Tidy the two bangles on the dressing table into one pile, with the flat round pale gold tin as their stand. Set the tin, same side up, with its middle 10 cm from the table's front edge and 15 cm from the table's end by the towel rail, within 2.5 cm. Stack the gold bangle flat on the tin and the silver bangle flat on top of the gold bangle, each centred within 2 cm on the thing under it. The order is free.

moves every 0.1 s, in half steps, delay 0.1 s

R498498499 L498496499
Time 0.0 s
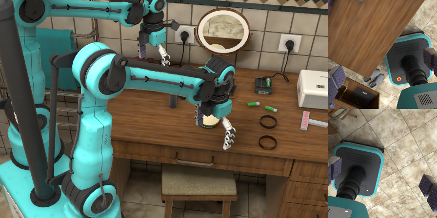C542 R541765518500600500559500419116e467656460 L495751589500600500558500419116e413656530

R499500504 L493496502
R499506514 L483498510
R501514536 L463498523
R503526560 L443498537
R506538586 L419498552
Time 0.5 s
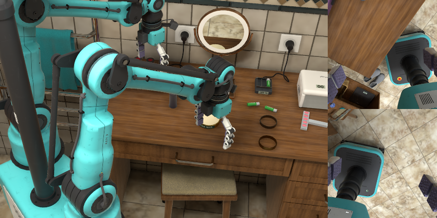C542 R541767521500600500559500419116e470657463 L492751591500600500558500419116e412655529

R509548606 L401498564
R509554619 L388498574
R509558626 L381496577
R508560628 L379496580
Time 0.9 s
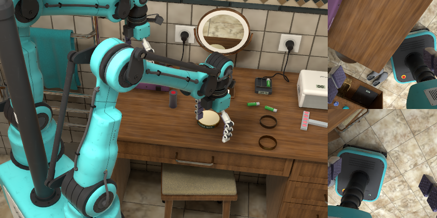C542 R543775537500600499559499419116e479662475 L478751601501600499558499419116e407655528

R509560629 L379496580
R509560629 L379498580
R511560627 L379498580
R511560627 L377498579
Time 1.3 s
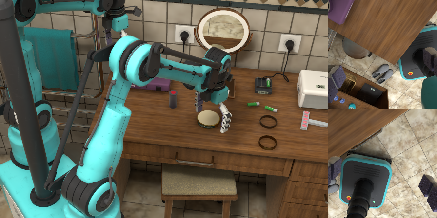C542 R544783554500600499559499419116e485669486 L462751612501600499558499419116e406655528

R511560627 L377496579
R511562627 L384496573
R510564624 L395496569
R509564616 L414498556
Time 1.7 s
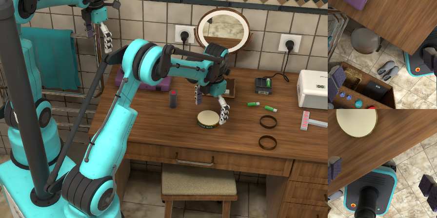C542 R546793574500600499559499419116e491681500 L443751624501600499558499419116e405655531

R508564600 L436496540
R506558576 L459496525
R504548548
R504532525 L490496503
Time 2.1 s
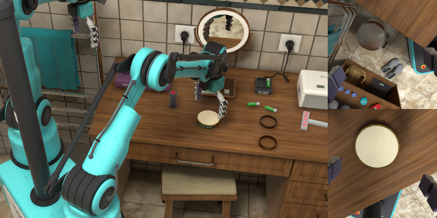C542 R547805592500600499559499419116e495699513 L432752632500600499558499419116e405656535

hold
R500506503
hold
hold
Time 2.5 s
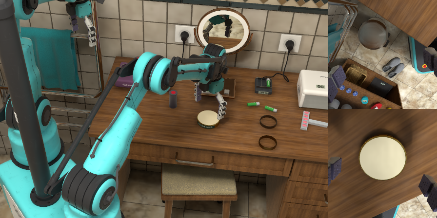C542 R548808595500600500559500419116e496701514 L431751633500600500558500419116e405656535

hold
R500496497
hold
hold
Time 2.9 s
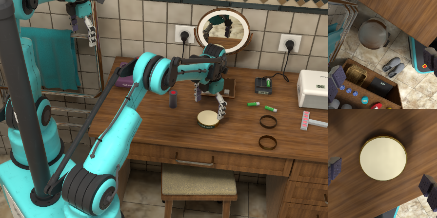C542 R547808595500600500559500419116e496701514 L431752633500600500558500419116e405656535

R499492494 L499494494
L499492494
hold
hold
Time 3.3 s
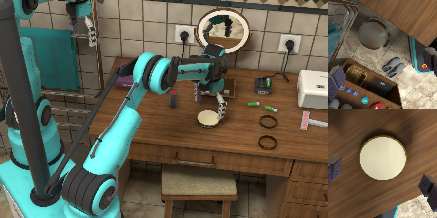C542 R547808595500600500559500419116e496701514 L431751633500600500558500419116e405656535

hold
hold
R501508498
R501524498
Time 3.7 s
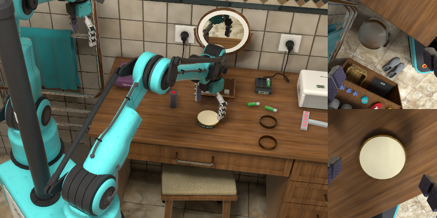C542 R547808594500600500559500419116e496700514 L431751632500600500558500419116e405656534

R503546500
R503560500
R503558500
R501546498
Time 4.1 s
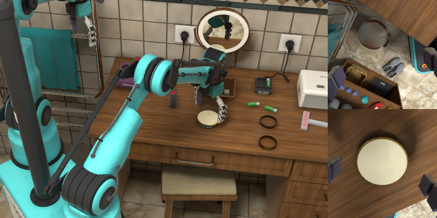C542 R548813595500600500559500419116e497704516 L431751632500600500558500419116e405656534

R500526497
hold
hold
hold
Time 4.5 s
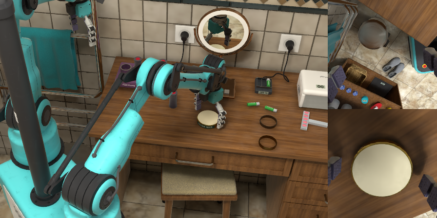C542 R548820595500600500559500419116e498708517 L431751632500600500558500419116e405655534

R498496499500500500464
hold
hold
hold
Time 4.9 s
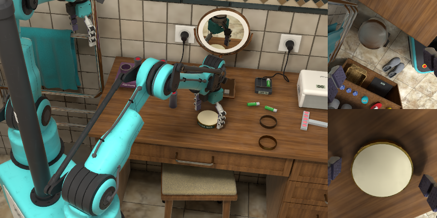C542 R548820595500600500559500419113e498708517 L431751632500600500558500419116e405655534

hold
hold
hold
hold
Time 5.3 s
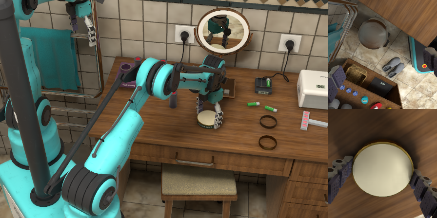C542 R548820595500600500559500419087e498708517 L431751632500600500558500419116e405655534

R501488498500500500490
R501478498
R500460497
R498446496
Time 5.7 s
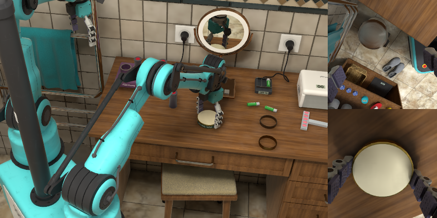C542 R548819595500600500559500419087e498708517 L431751632500600500558500419116e405656534

R498444496
R500452497
R500468497
hold
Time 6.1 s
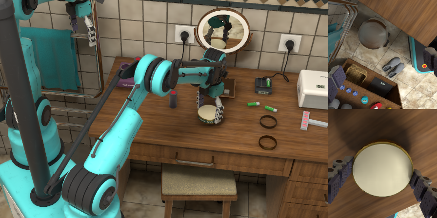C542 R548812595500600500559500419087e496703515 L431751632500600500558500419116e405655534

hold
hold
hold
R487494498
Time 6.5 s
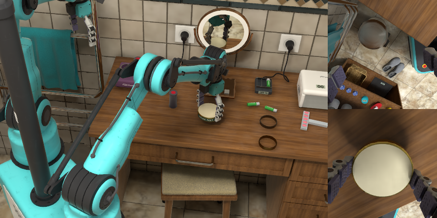C542 R548810595500600500559500419087e496702515 L431751632500600500558500419116e405656534

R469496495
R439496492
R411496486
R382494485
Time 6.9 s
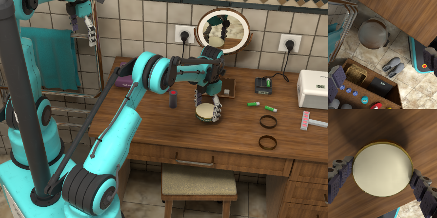C542 R544810594500600500559500419087e494700515 L431751632500600500558500419116e405656534

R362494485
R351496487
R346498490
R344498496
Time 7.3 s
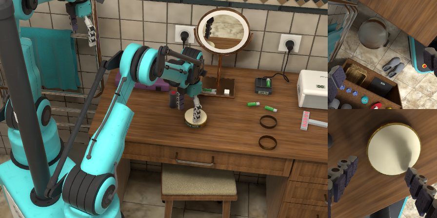C542 R525810593500600500559500419077e486692514 L431751632500600500558500419116e405655534

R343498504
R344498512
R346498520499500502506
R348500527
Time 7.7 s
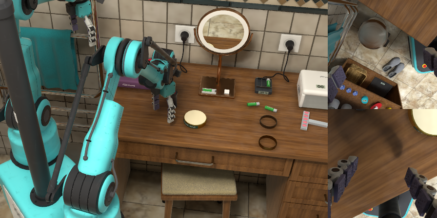C542 R501810593501600500559500419077e475687514 L431751632500600500558500419116e405656534

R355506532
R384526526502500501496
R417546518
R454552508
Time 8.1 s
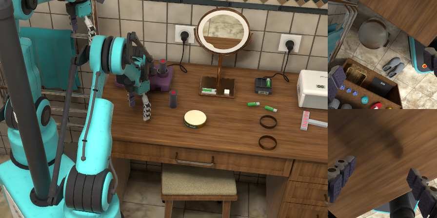C542 R479811598501600499559499419083e465687517 L431751632500600500558500419116e405656534

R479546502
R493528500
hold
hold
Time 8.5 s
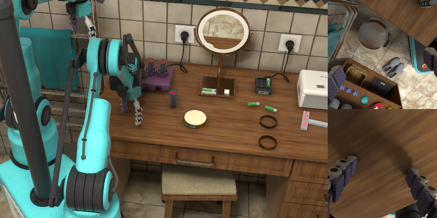C542 R473819599500600500559500419080e463692521 L431751632500600500558500419116e405656534

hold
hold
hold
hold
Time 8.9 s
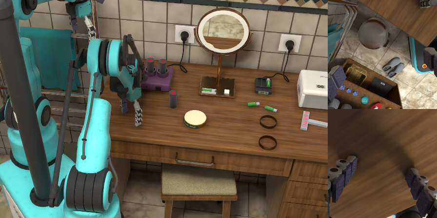C542 R473820599500600500559500419080e463693521 L431751632500600500558500419116e405655534

R500484497500500500536
R501466498
R507438498
R517414497
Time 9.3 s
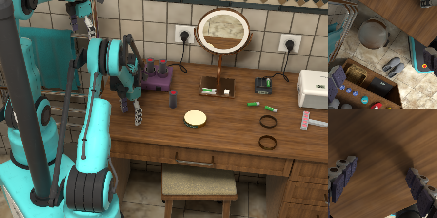C542 R473818599500600500559500419084e463692521 L431751632500600500558500419116e405656534

R542396494
R570392492
R602408490
R627432489
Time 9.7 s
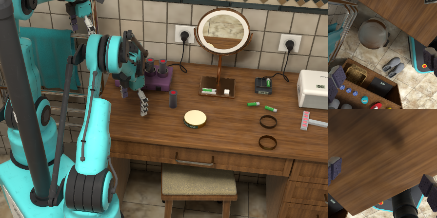C542 R478805599500600500559500419116e464684514 L431751632500600500558500419116e405655534

R643460488
R651480487
R654490487
R654496487
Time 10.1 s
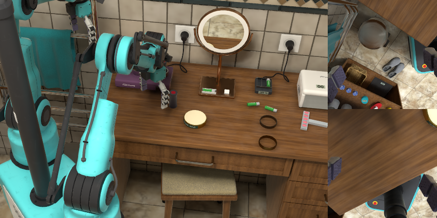C542 R498796598499600500559500419116e472682511 L431751632500600500558500419116e405656534

R651508487
R647520489
R627540489
R603556492
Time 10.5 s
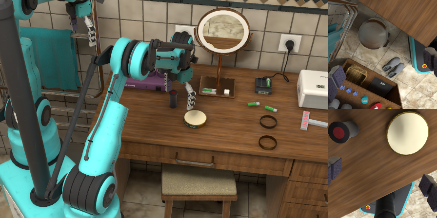C542 R522797596499600500559500419116e483687511 L431751632500600500558500419116e405656534

R568560493
R536552495
R516532495
hold
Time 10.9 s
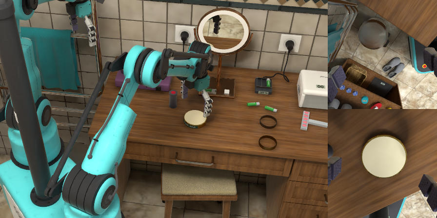C542 R535806596499600500559500419116e490695514 L431751632500600500558500419116e405656534

hold
hold
hold
hold
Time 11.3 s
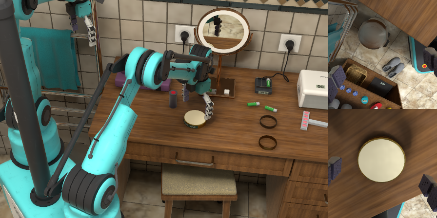C542 R536809595500600500559500419116e490697515 L431751632500600500558500419116e405655534

hold
R498498499
hold
hold
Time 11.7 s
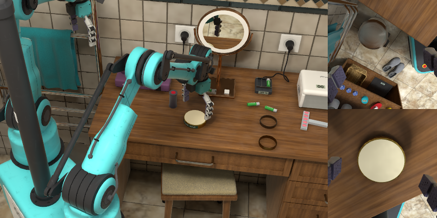C542 R536809595500600500559500419116e490697515 L431751632500600500558500419116e405656534

R498508499
R497522498
R497542498
R497554498
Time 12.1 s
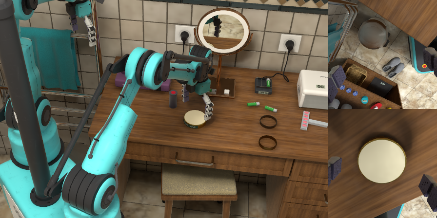C542 R535810595500600500559500419116e491697515 L431751632500600500558500419116e405655534

R497552498
R497542498
R497524498
hold
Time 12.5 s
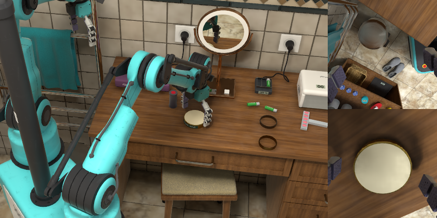C542 R535818595500600500559500419116e492702517 L431751632500600500558500419116e405656534

hold
R500498497
R500498497500500500464
hold
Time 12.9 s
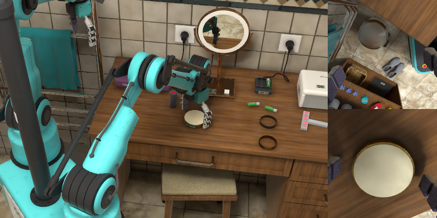C542 R535820596500600500559500419116e492703518 L431751632500600500558500419116e405655534

hold
hold
hold
hold
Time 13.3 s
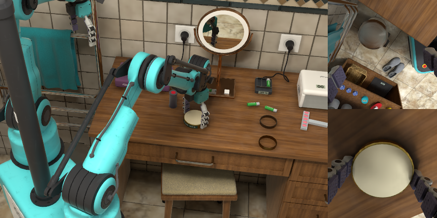C542 R535820595500600500559500419088e492703518 L431751632500600500558500419116e405655534

hold
hold
R500488497
R500476497
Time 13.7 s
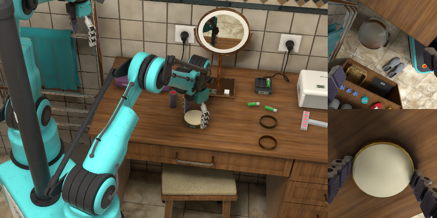C542 R535820595500600500559500419088e492703518 L431751632500600500558500419116e405656534

R500458497
R500444497
R500444497
R500452497
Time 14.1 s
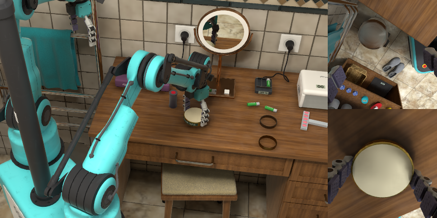C542 R535816595500600500559500419088e491700517 L431751632500600500558500419116e405656534

R501468498
R501480498500500500490
R500490497
hold
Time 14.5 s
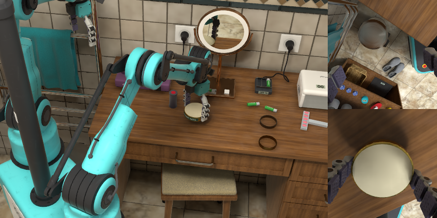C542 R535810595500600500559500419088e490697515 L431751632500600500558500419116e405655534

hold
hold
hold
R486496495
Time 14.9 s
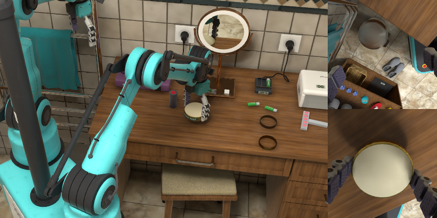C542 R535810595500600500559500419087e490697515 L431751632500600500558500419116e405656534

R470496490
R439496482
R411496476
R383494473
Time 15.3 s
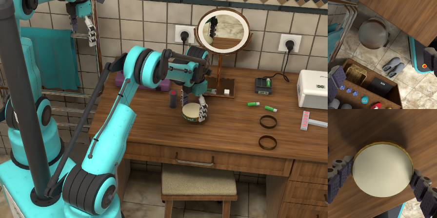C542 R531810595500600500559500419087e489695515 L431751632500600500558500419116e405656534

R363494474
R351494480
R345496488
R343496504
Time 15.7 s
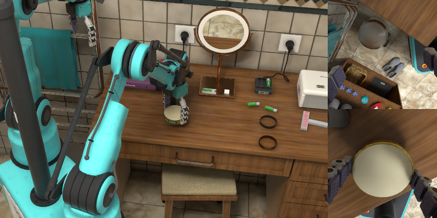C542 R512810591501600500559500419087e480688513 L431751632500600500558500419116e405656534

R346498520
R349500536
R360508546
R388528541
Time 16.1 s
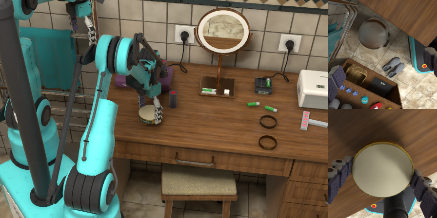C542 R488810593501600500559499419087e469685514 L431751632500600500558500419116e405656534

R421548529
R457552515
R481544506
R492526501
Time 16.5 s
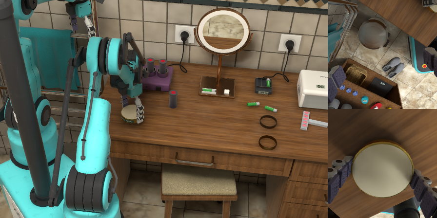C542 R474816599500600500559499419087e463691520 L431751632500600500558500419116e405656534

hold
hold
hold
hold
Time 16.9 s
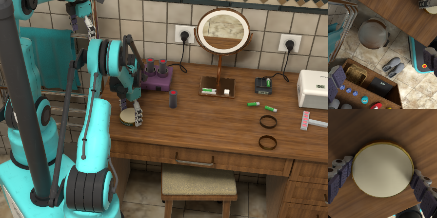C542 R473820599500600500559500419087e463693521 L431751632500600500558500419116e405655534

R500498497500500500528
hold
hold
hold
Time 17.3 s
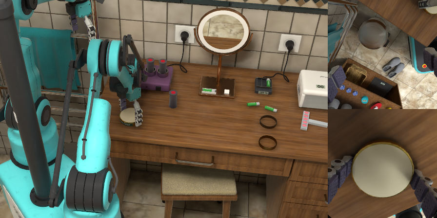C542 R473820599500600500559500419096e463693521 L431751632500600500558500419116e405656534

hold
hold
hold
hold
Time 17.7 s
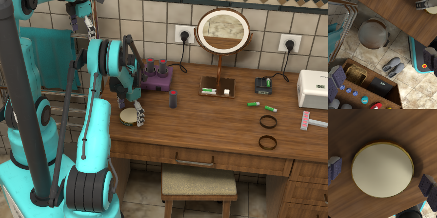C542 R473820599500600500559500419116e463693522 L431751632500600500558500419116e405656534

R501484498
R504468498
R515440493
R531418488
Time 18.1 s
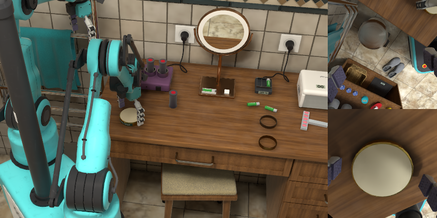C542 R473819599500600500559500419116e463692521 L431751632500600500558500419116e405656534

R563412479
R594418470
R622440463
R637462459
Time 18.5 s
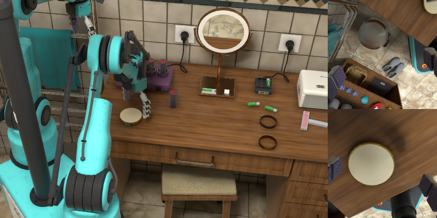C542 R480807597500600500559500419116e465685515 L431751632500600500558500419116e405655534

R644480457
R648490455
R648494455
R649496453501500498478
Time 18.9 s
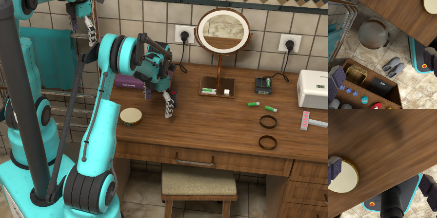C542 R502803591499600500559500419116e474682510 L431751632500600500558500419116e405656534

R648496455
R649496453
R648496455
R648496455
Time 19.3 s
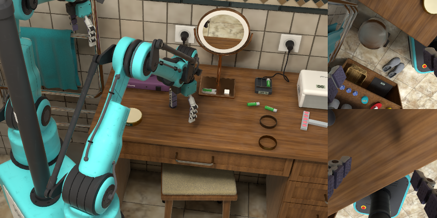C542 R525802585499600500559501419093e484684507 L431751632500600500558500419116e405656534

R648496455
R650498454
R650498454
R650498454
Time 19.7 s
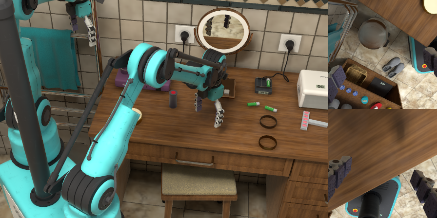C542 R548802578499600500559501419094e494688505 L431751632500600500558500419116e405656534

R648496455
R648496455
R648498455
R646502454
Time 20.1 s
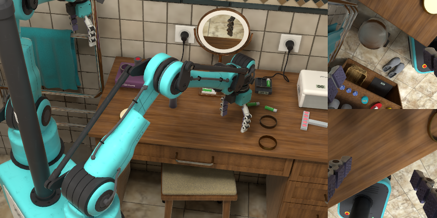C542 R571802572499600500559500419094e505695503 L431751632500600500558500419116e405656534

R636508456
R620514462
R590522472
R559524481
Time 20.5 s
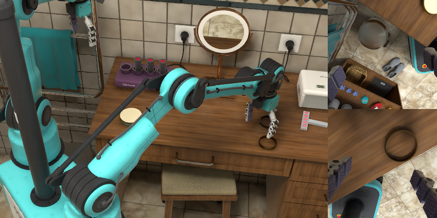C542 R592804565499600500559501419094e515707501 L431751632500600500558500419116e405656534

R530520490
hold
hold
hold
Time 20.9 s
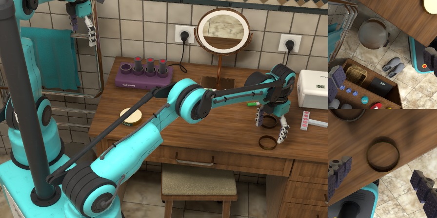C542 R600807563500600500559500419094e519714500 L431751632500600500558500419116e405656534

hold
R500508497
R501522498
R501542498
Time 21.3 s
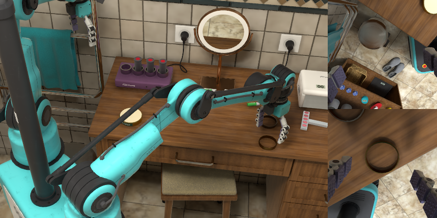C542 R600808563500600500559500419094e519714500 L431751632500600500558500419116e405656534

R501554498
R500552500
R498542499
R498524499
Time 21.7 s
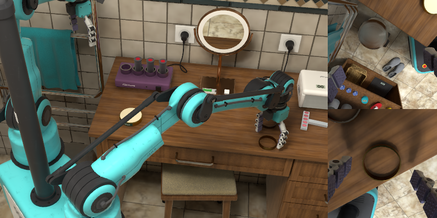C542 R600815563500600500559500419094e521719501 L431751632500600500558500419116e405656534

hold
hold
hold
R500498497500500500462
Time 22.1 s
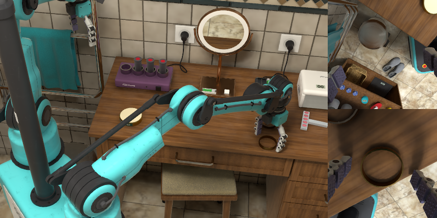C542 R600819563500600500559500419094e521721501 L431751632500600500558500419116e405656534

hold
hold
hold
hold
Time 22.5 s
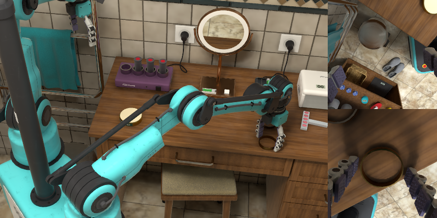C542 R600819563500600500559500419066e521721501 L431751632500600500558500419116e405656534

hold
hold
hold
R498486499
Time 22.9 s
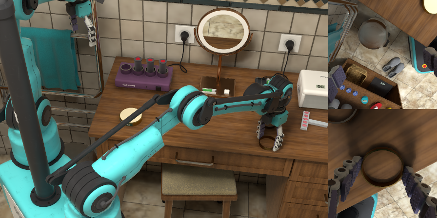C542 R600819563500600500559500419066e521721501 L431751632500600500558500419116e405656534

R498472499
R500450497
R500436497
R500436497
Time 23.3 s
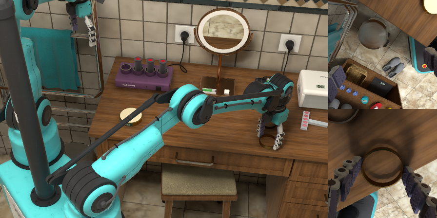C542 R600816563500600500559500419066e521719501 L431751632500600500558500419116e405656534

R500446497
R498464499
hold
hold
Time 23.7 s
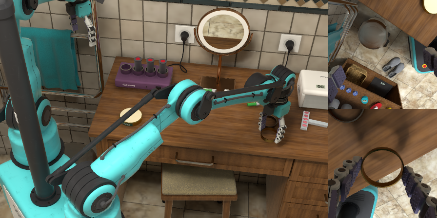C542 R600807563500600500559500419066e520714500 L431751632500600500558500419116e405656534

hold
R500496497
hold
R497496498
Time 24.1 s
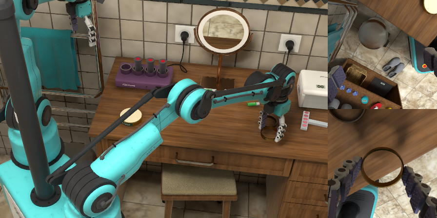C542 R600807564500600500559500419066e519714500 L431751632500600500558500419116e405656534

R487496501
R472498504
R445498514
R417496521
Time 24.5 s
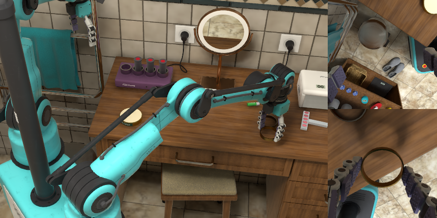C542 R599807564500600500559500419066e519713500 L431751632500600500558500419116e405656534

R390496528
R371496534
R359496536
R355496538
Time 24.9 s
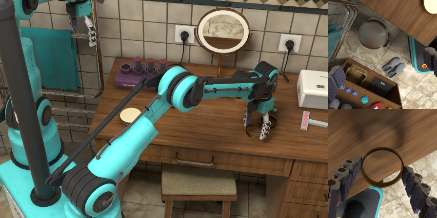C542 R585807568501600500559500419066e512703502 L431751632500600500558500419116e405656534

R354496539
R353496538
R352496540
R353496538
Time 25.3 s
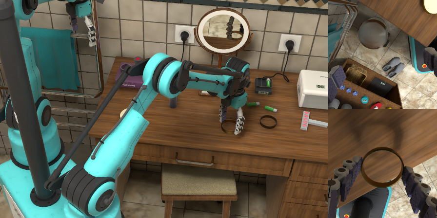C542 R562807574501600500559500419066e502694505 L431751632500600500558500419116e405656535

R353496538
R353496538
R354496539
R354496539
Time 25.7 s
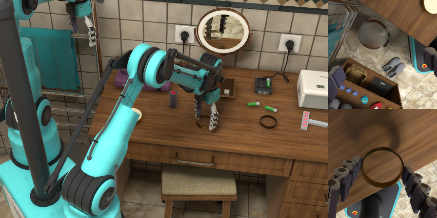C542 R540807580501600500559500419066e492688507 L431751632500600500558500419116e405656534

R354498539
R353496538
R353496538
R353496538
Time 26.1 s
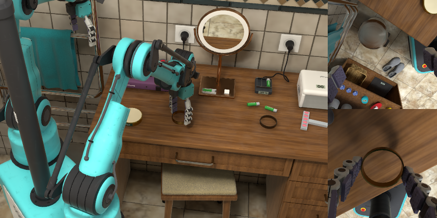C542 R517807587501600500559500419066e482685510 L431751632500600500558500419116e405656534

R353496538
R353498538
R353498538
R359502536
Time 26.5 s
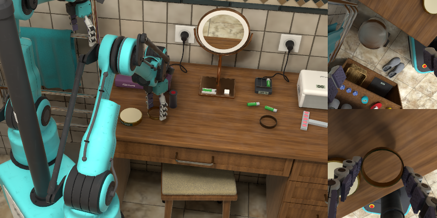C542 R495807593501600500559500419066e472684513 L431751632500600500558500419116e405656534

R386518530
R417536521
R454542511
R478538503
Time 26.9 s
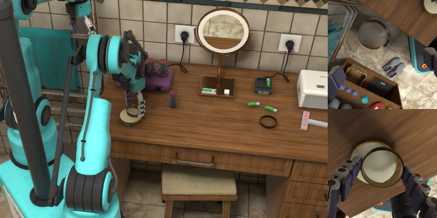C542 R476809598501600500559499419066e463686516 L431751632500600500558500419116e405655534

R491524498
hold
hold
hold
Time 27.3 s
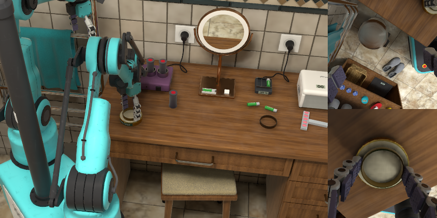C542 R473814599500600500559500419066e462689519 L431751632500600500558500419116e405655534

hold
R500500497500500500528
hold
hold
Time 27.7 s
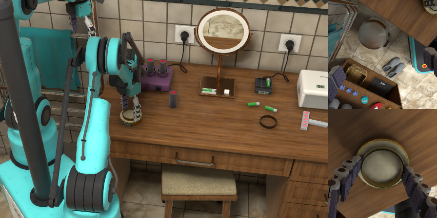C542 R473814599500600500559500419066e462689519 L431751632500600500558500419116e405656534

hold
R501496498
hold
hold
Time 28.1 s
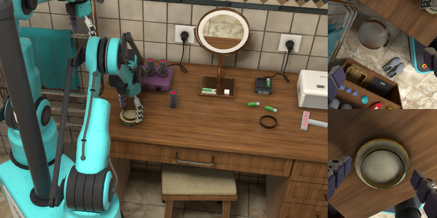C542 R473815599500600500559500419094e462690519 L431751632500600500558500419116e405656534

hold
R500484497
R504468498
R515444496
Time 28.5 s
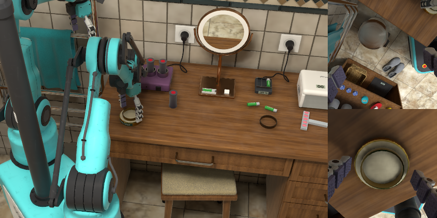C542 R473814599500600500559500419094e462689519 L431751632500600500558500419116e405656534

R535426493
R567420490501500498500
R599428486502500497500
R628448485505500494500
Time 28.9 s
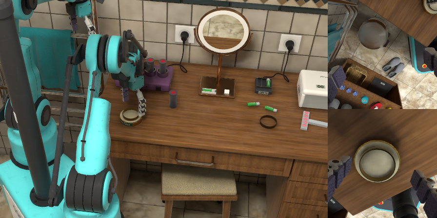C542 R477805599500600500559500419094e464684515 L431751632500600500558500419116e405656534

R642468483506500492500
R647484482506500492500
R650492482507500490500
R650494482507500490500
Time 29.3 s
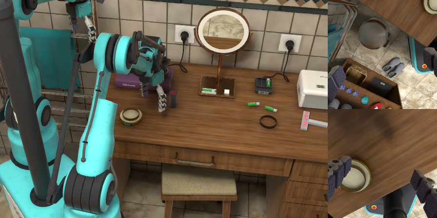C542 R497799597503600502559500419094e471682510 L431751632500600500558500419116e405656534

R650496482508500489500
R650496482508500489500
R650496482508500489500
R653496481508502486500
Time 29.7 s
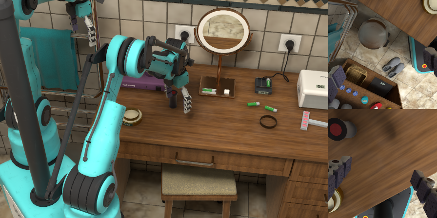C542 R521799594508600506559500419094e480683509 L431751632500600500558500419116e405656534

R653496481508502486500
R653496481508502486500
R650496482509500487500
R650496482509500487500
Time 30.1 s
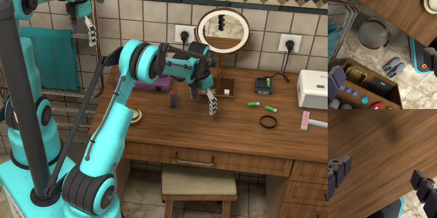C542 R544799592514599510558500419094e488686507 L431751632500600500558500419116e405656534

R650496482509500487500
R650496482508500489500
R650498482508500489500
R651504484508500489500
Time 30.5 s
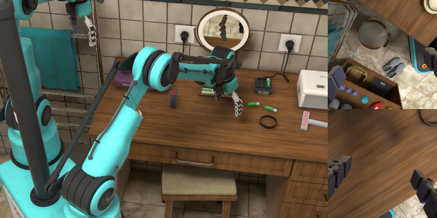C542 R567799590520597514559500419094e497691506 L431751632500600500558500419116e405656534

R647512486508500489500
R633524491507500490500
R612536496506500492500
R582538501506500492500
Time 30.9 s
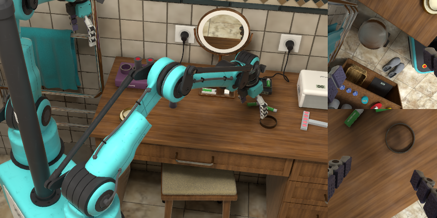C542 R590801588524595518559500419094e507701505 L431751632500600500558500419116e405655534

R552536504
R525524503
hold
hold
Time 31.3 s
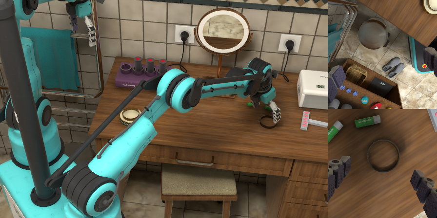C542 R601807588527594520559500419094e512710506 L431751632500600500558500419116e405656534

hold
R500498497
hold
R500498497
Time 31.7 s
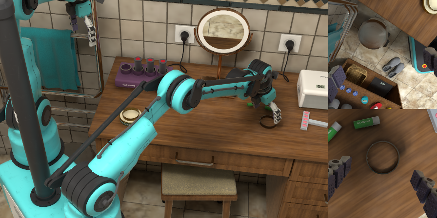C542 R601807589527594520559500419094e513711506 L431751632500600500558500419116e405656534

R503508500
R508520503
R515538506
R518550509
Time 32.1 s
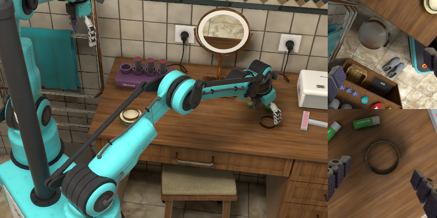C542 R602809589527594520559500419094e513712507 L431751632500600500558500419116e405655534

R517550507
R512540507
R508524503
hold
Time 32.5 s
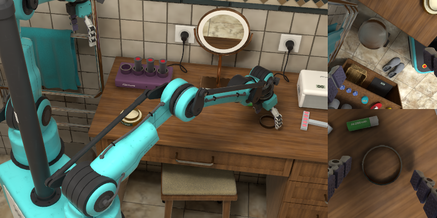C542 R604816590527594520559500419094e515721508 L431751632500600500558500419116e405656534

hold
hold
R500496497500502500461
hold
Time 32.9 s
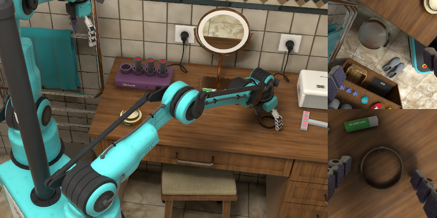C542 R605818591527594520559500419094e516723509 L431751632500600500558500419116e405655534

hold
hold
hold
hold
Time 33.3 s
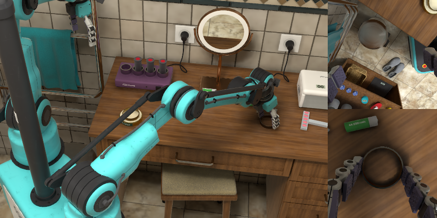C542 R605818591527594520558500419063e515722509 L431751632500600500558500419116e405656534

hold
hold
R500484497
R500466497
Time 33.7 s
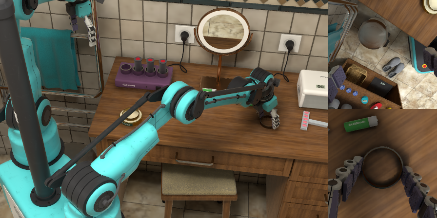C542 R605818591527594520558500419063e515723509 L431751632500600500558500419116e405656534

R500440497
R500420497
R500420497
R500432497
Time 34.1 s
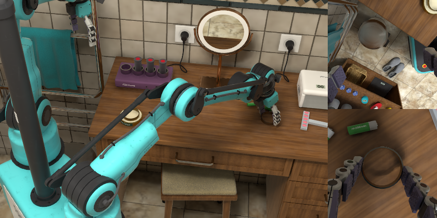C542 R605811591527594520558500419063e515718508 L431751632500600500558500419116e405656534

R500456497
hold
hold
hold
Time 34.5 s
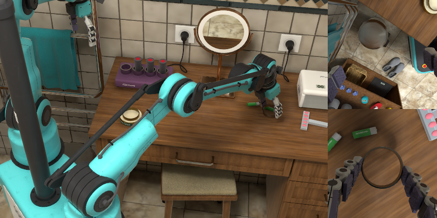C542 R605803591527594520558500419063e514714507 L431751632500600500558500419116e405656534

hold
R487496498
R470496497
R440496498
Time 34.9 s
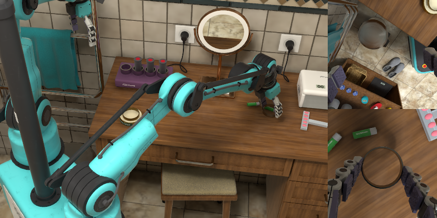C542 R605803591527594520558500419063e514714507 L431751632500600500558500419116e405656534

R412496498
R384496499
R366496500
R353496501
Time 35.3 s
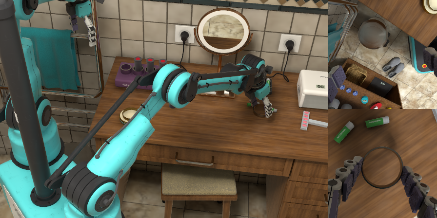C542 R594803591528594520558500419063e508704507 L431751632500600500558500419116e405656534

R348496500
R347496499
R346496500
R346498500
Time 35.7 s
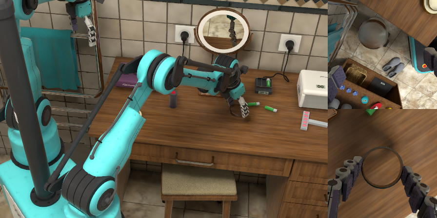C542 R571803591528594520558500419063e498692506 L431751632500600500558500419116e405656534

R347498502
R346498503
R348496504
R346496506
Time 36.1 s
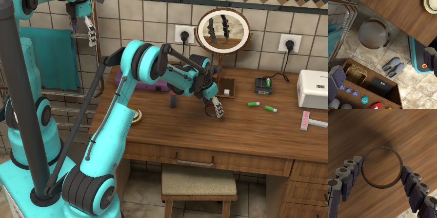C542 R548803592528594520558500419063e487685507 L431751632500600500558500419116e405656534

R346496506
R346496506
R347496509
R347496512
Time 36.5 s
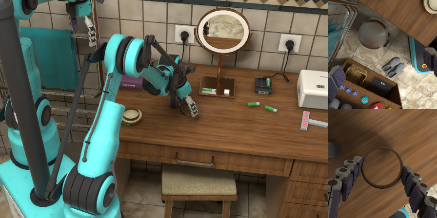C542 R524803593528594520558500419063e477680507 L431751632500600500558500419116e405656534

R347498512
R348498514
R348498514
R348496514
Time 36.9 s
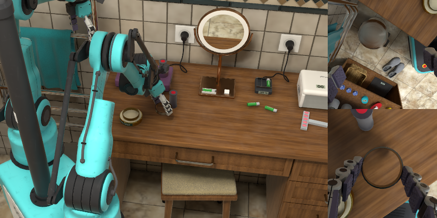C542 R501803595528594520558500418063e466678508 L431751632500600500558500419116e405656534

R354500512
R380516511
R412534508
R450542503
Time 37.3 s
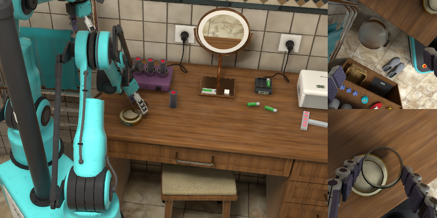C542 R478804598528594520558500419063e456678509 L431751632500600500558500419116e405656534

R476538499
R491524498
hold
hold
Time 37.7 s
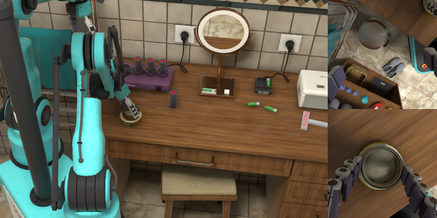C542 R472810598528594520558500419063e454682513 L431751632500600500558500419116e405656534

hold
hold
R500500497500498500530
hold
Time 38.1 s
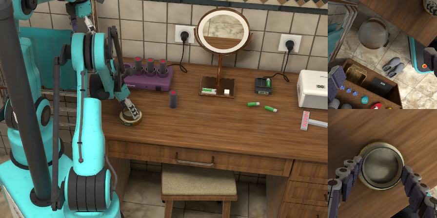C542 R472810598528594520558500419063e454682514 L431751632500600500558500419116e405656534

hold
R500500497500500500500
hold
hold
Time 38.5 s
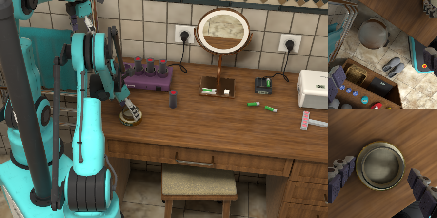C542 R472811598527594520559500419094e454683514 L431751632500600500558500419116e405656535

hold
hold
R498486499
R498474499
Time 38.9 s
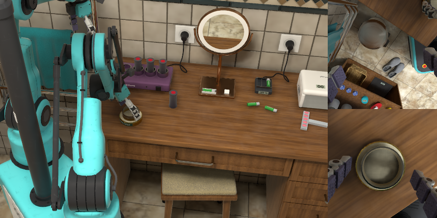C542 R472811598528594520558500419093e454683514 L431751632500600500558500419116e405656534

R500452497
R500432497
R500410497
R501394498
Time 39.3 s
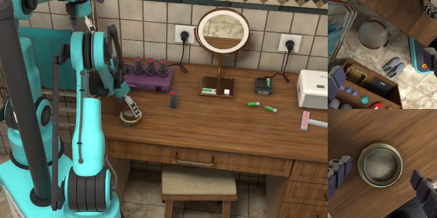C542 R472805598527594520558500419093e454679511 L431751632500600500558500419116e405656534

R500392497
R500402497
R500422497
R500444497
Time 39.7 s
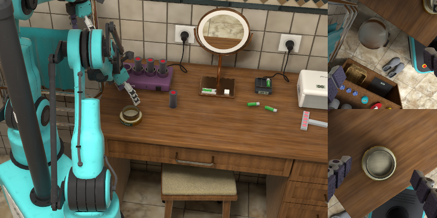C542 R472790598527594520558500419093e454672502 L431751632500600500558500419116e405656535

R500466497
hold
hold
hold
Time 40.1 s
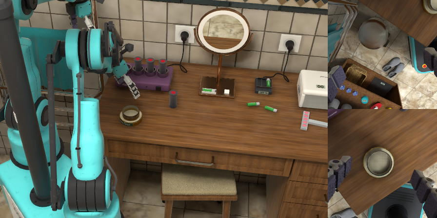C542 R472783598527594520558500419093e454669498 L431751632500600500558500419116e405656535

hold
hold
hold
hold
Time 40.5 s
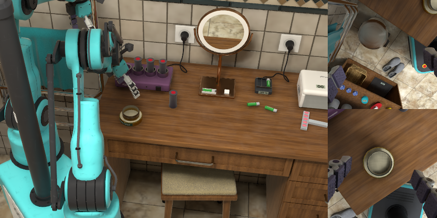C542 R472783598528594520558500419093e454669498 L431751632500600500558500419116e405656535

hold
hold
hold
hold
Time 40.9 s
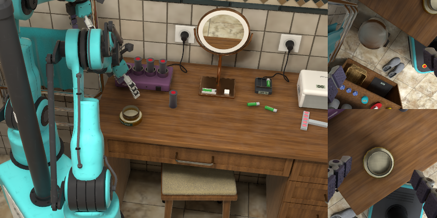C542 R472783598528594520558500419093e454669498 L431751632500600500558500419116e405656534

hold
hold
hold
hold
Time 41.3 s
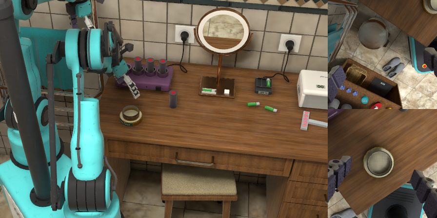C542 R472783598528594520558500419093e454669498 L431751632500600500558500419116e405656535

hold
hold
hold
hold
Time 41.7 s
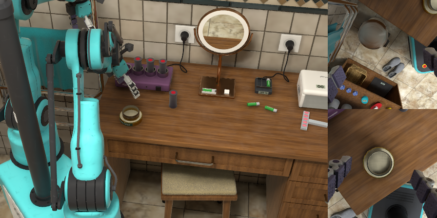C542 R472783598528594520558500419093e454669498 L431751632500600500558500419116e405656535

done
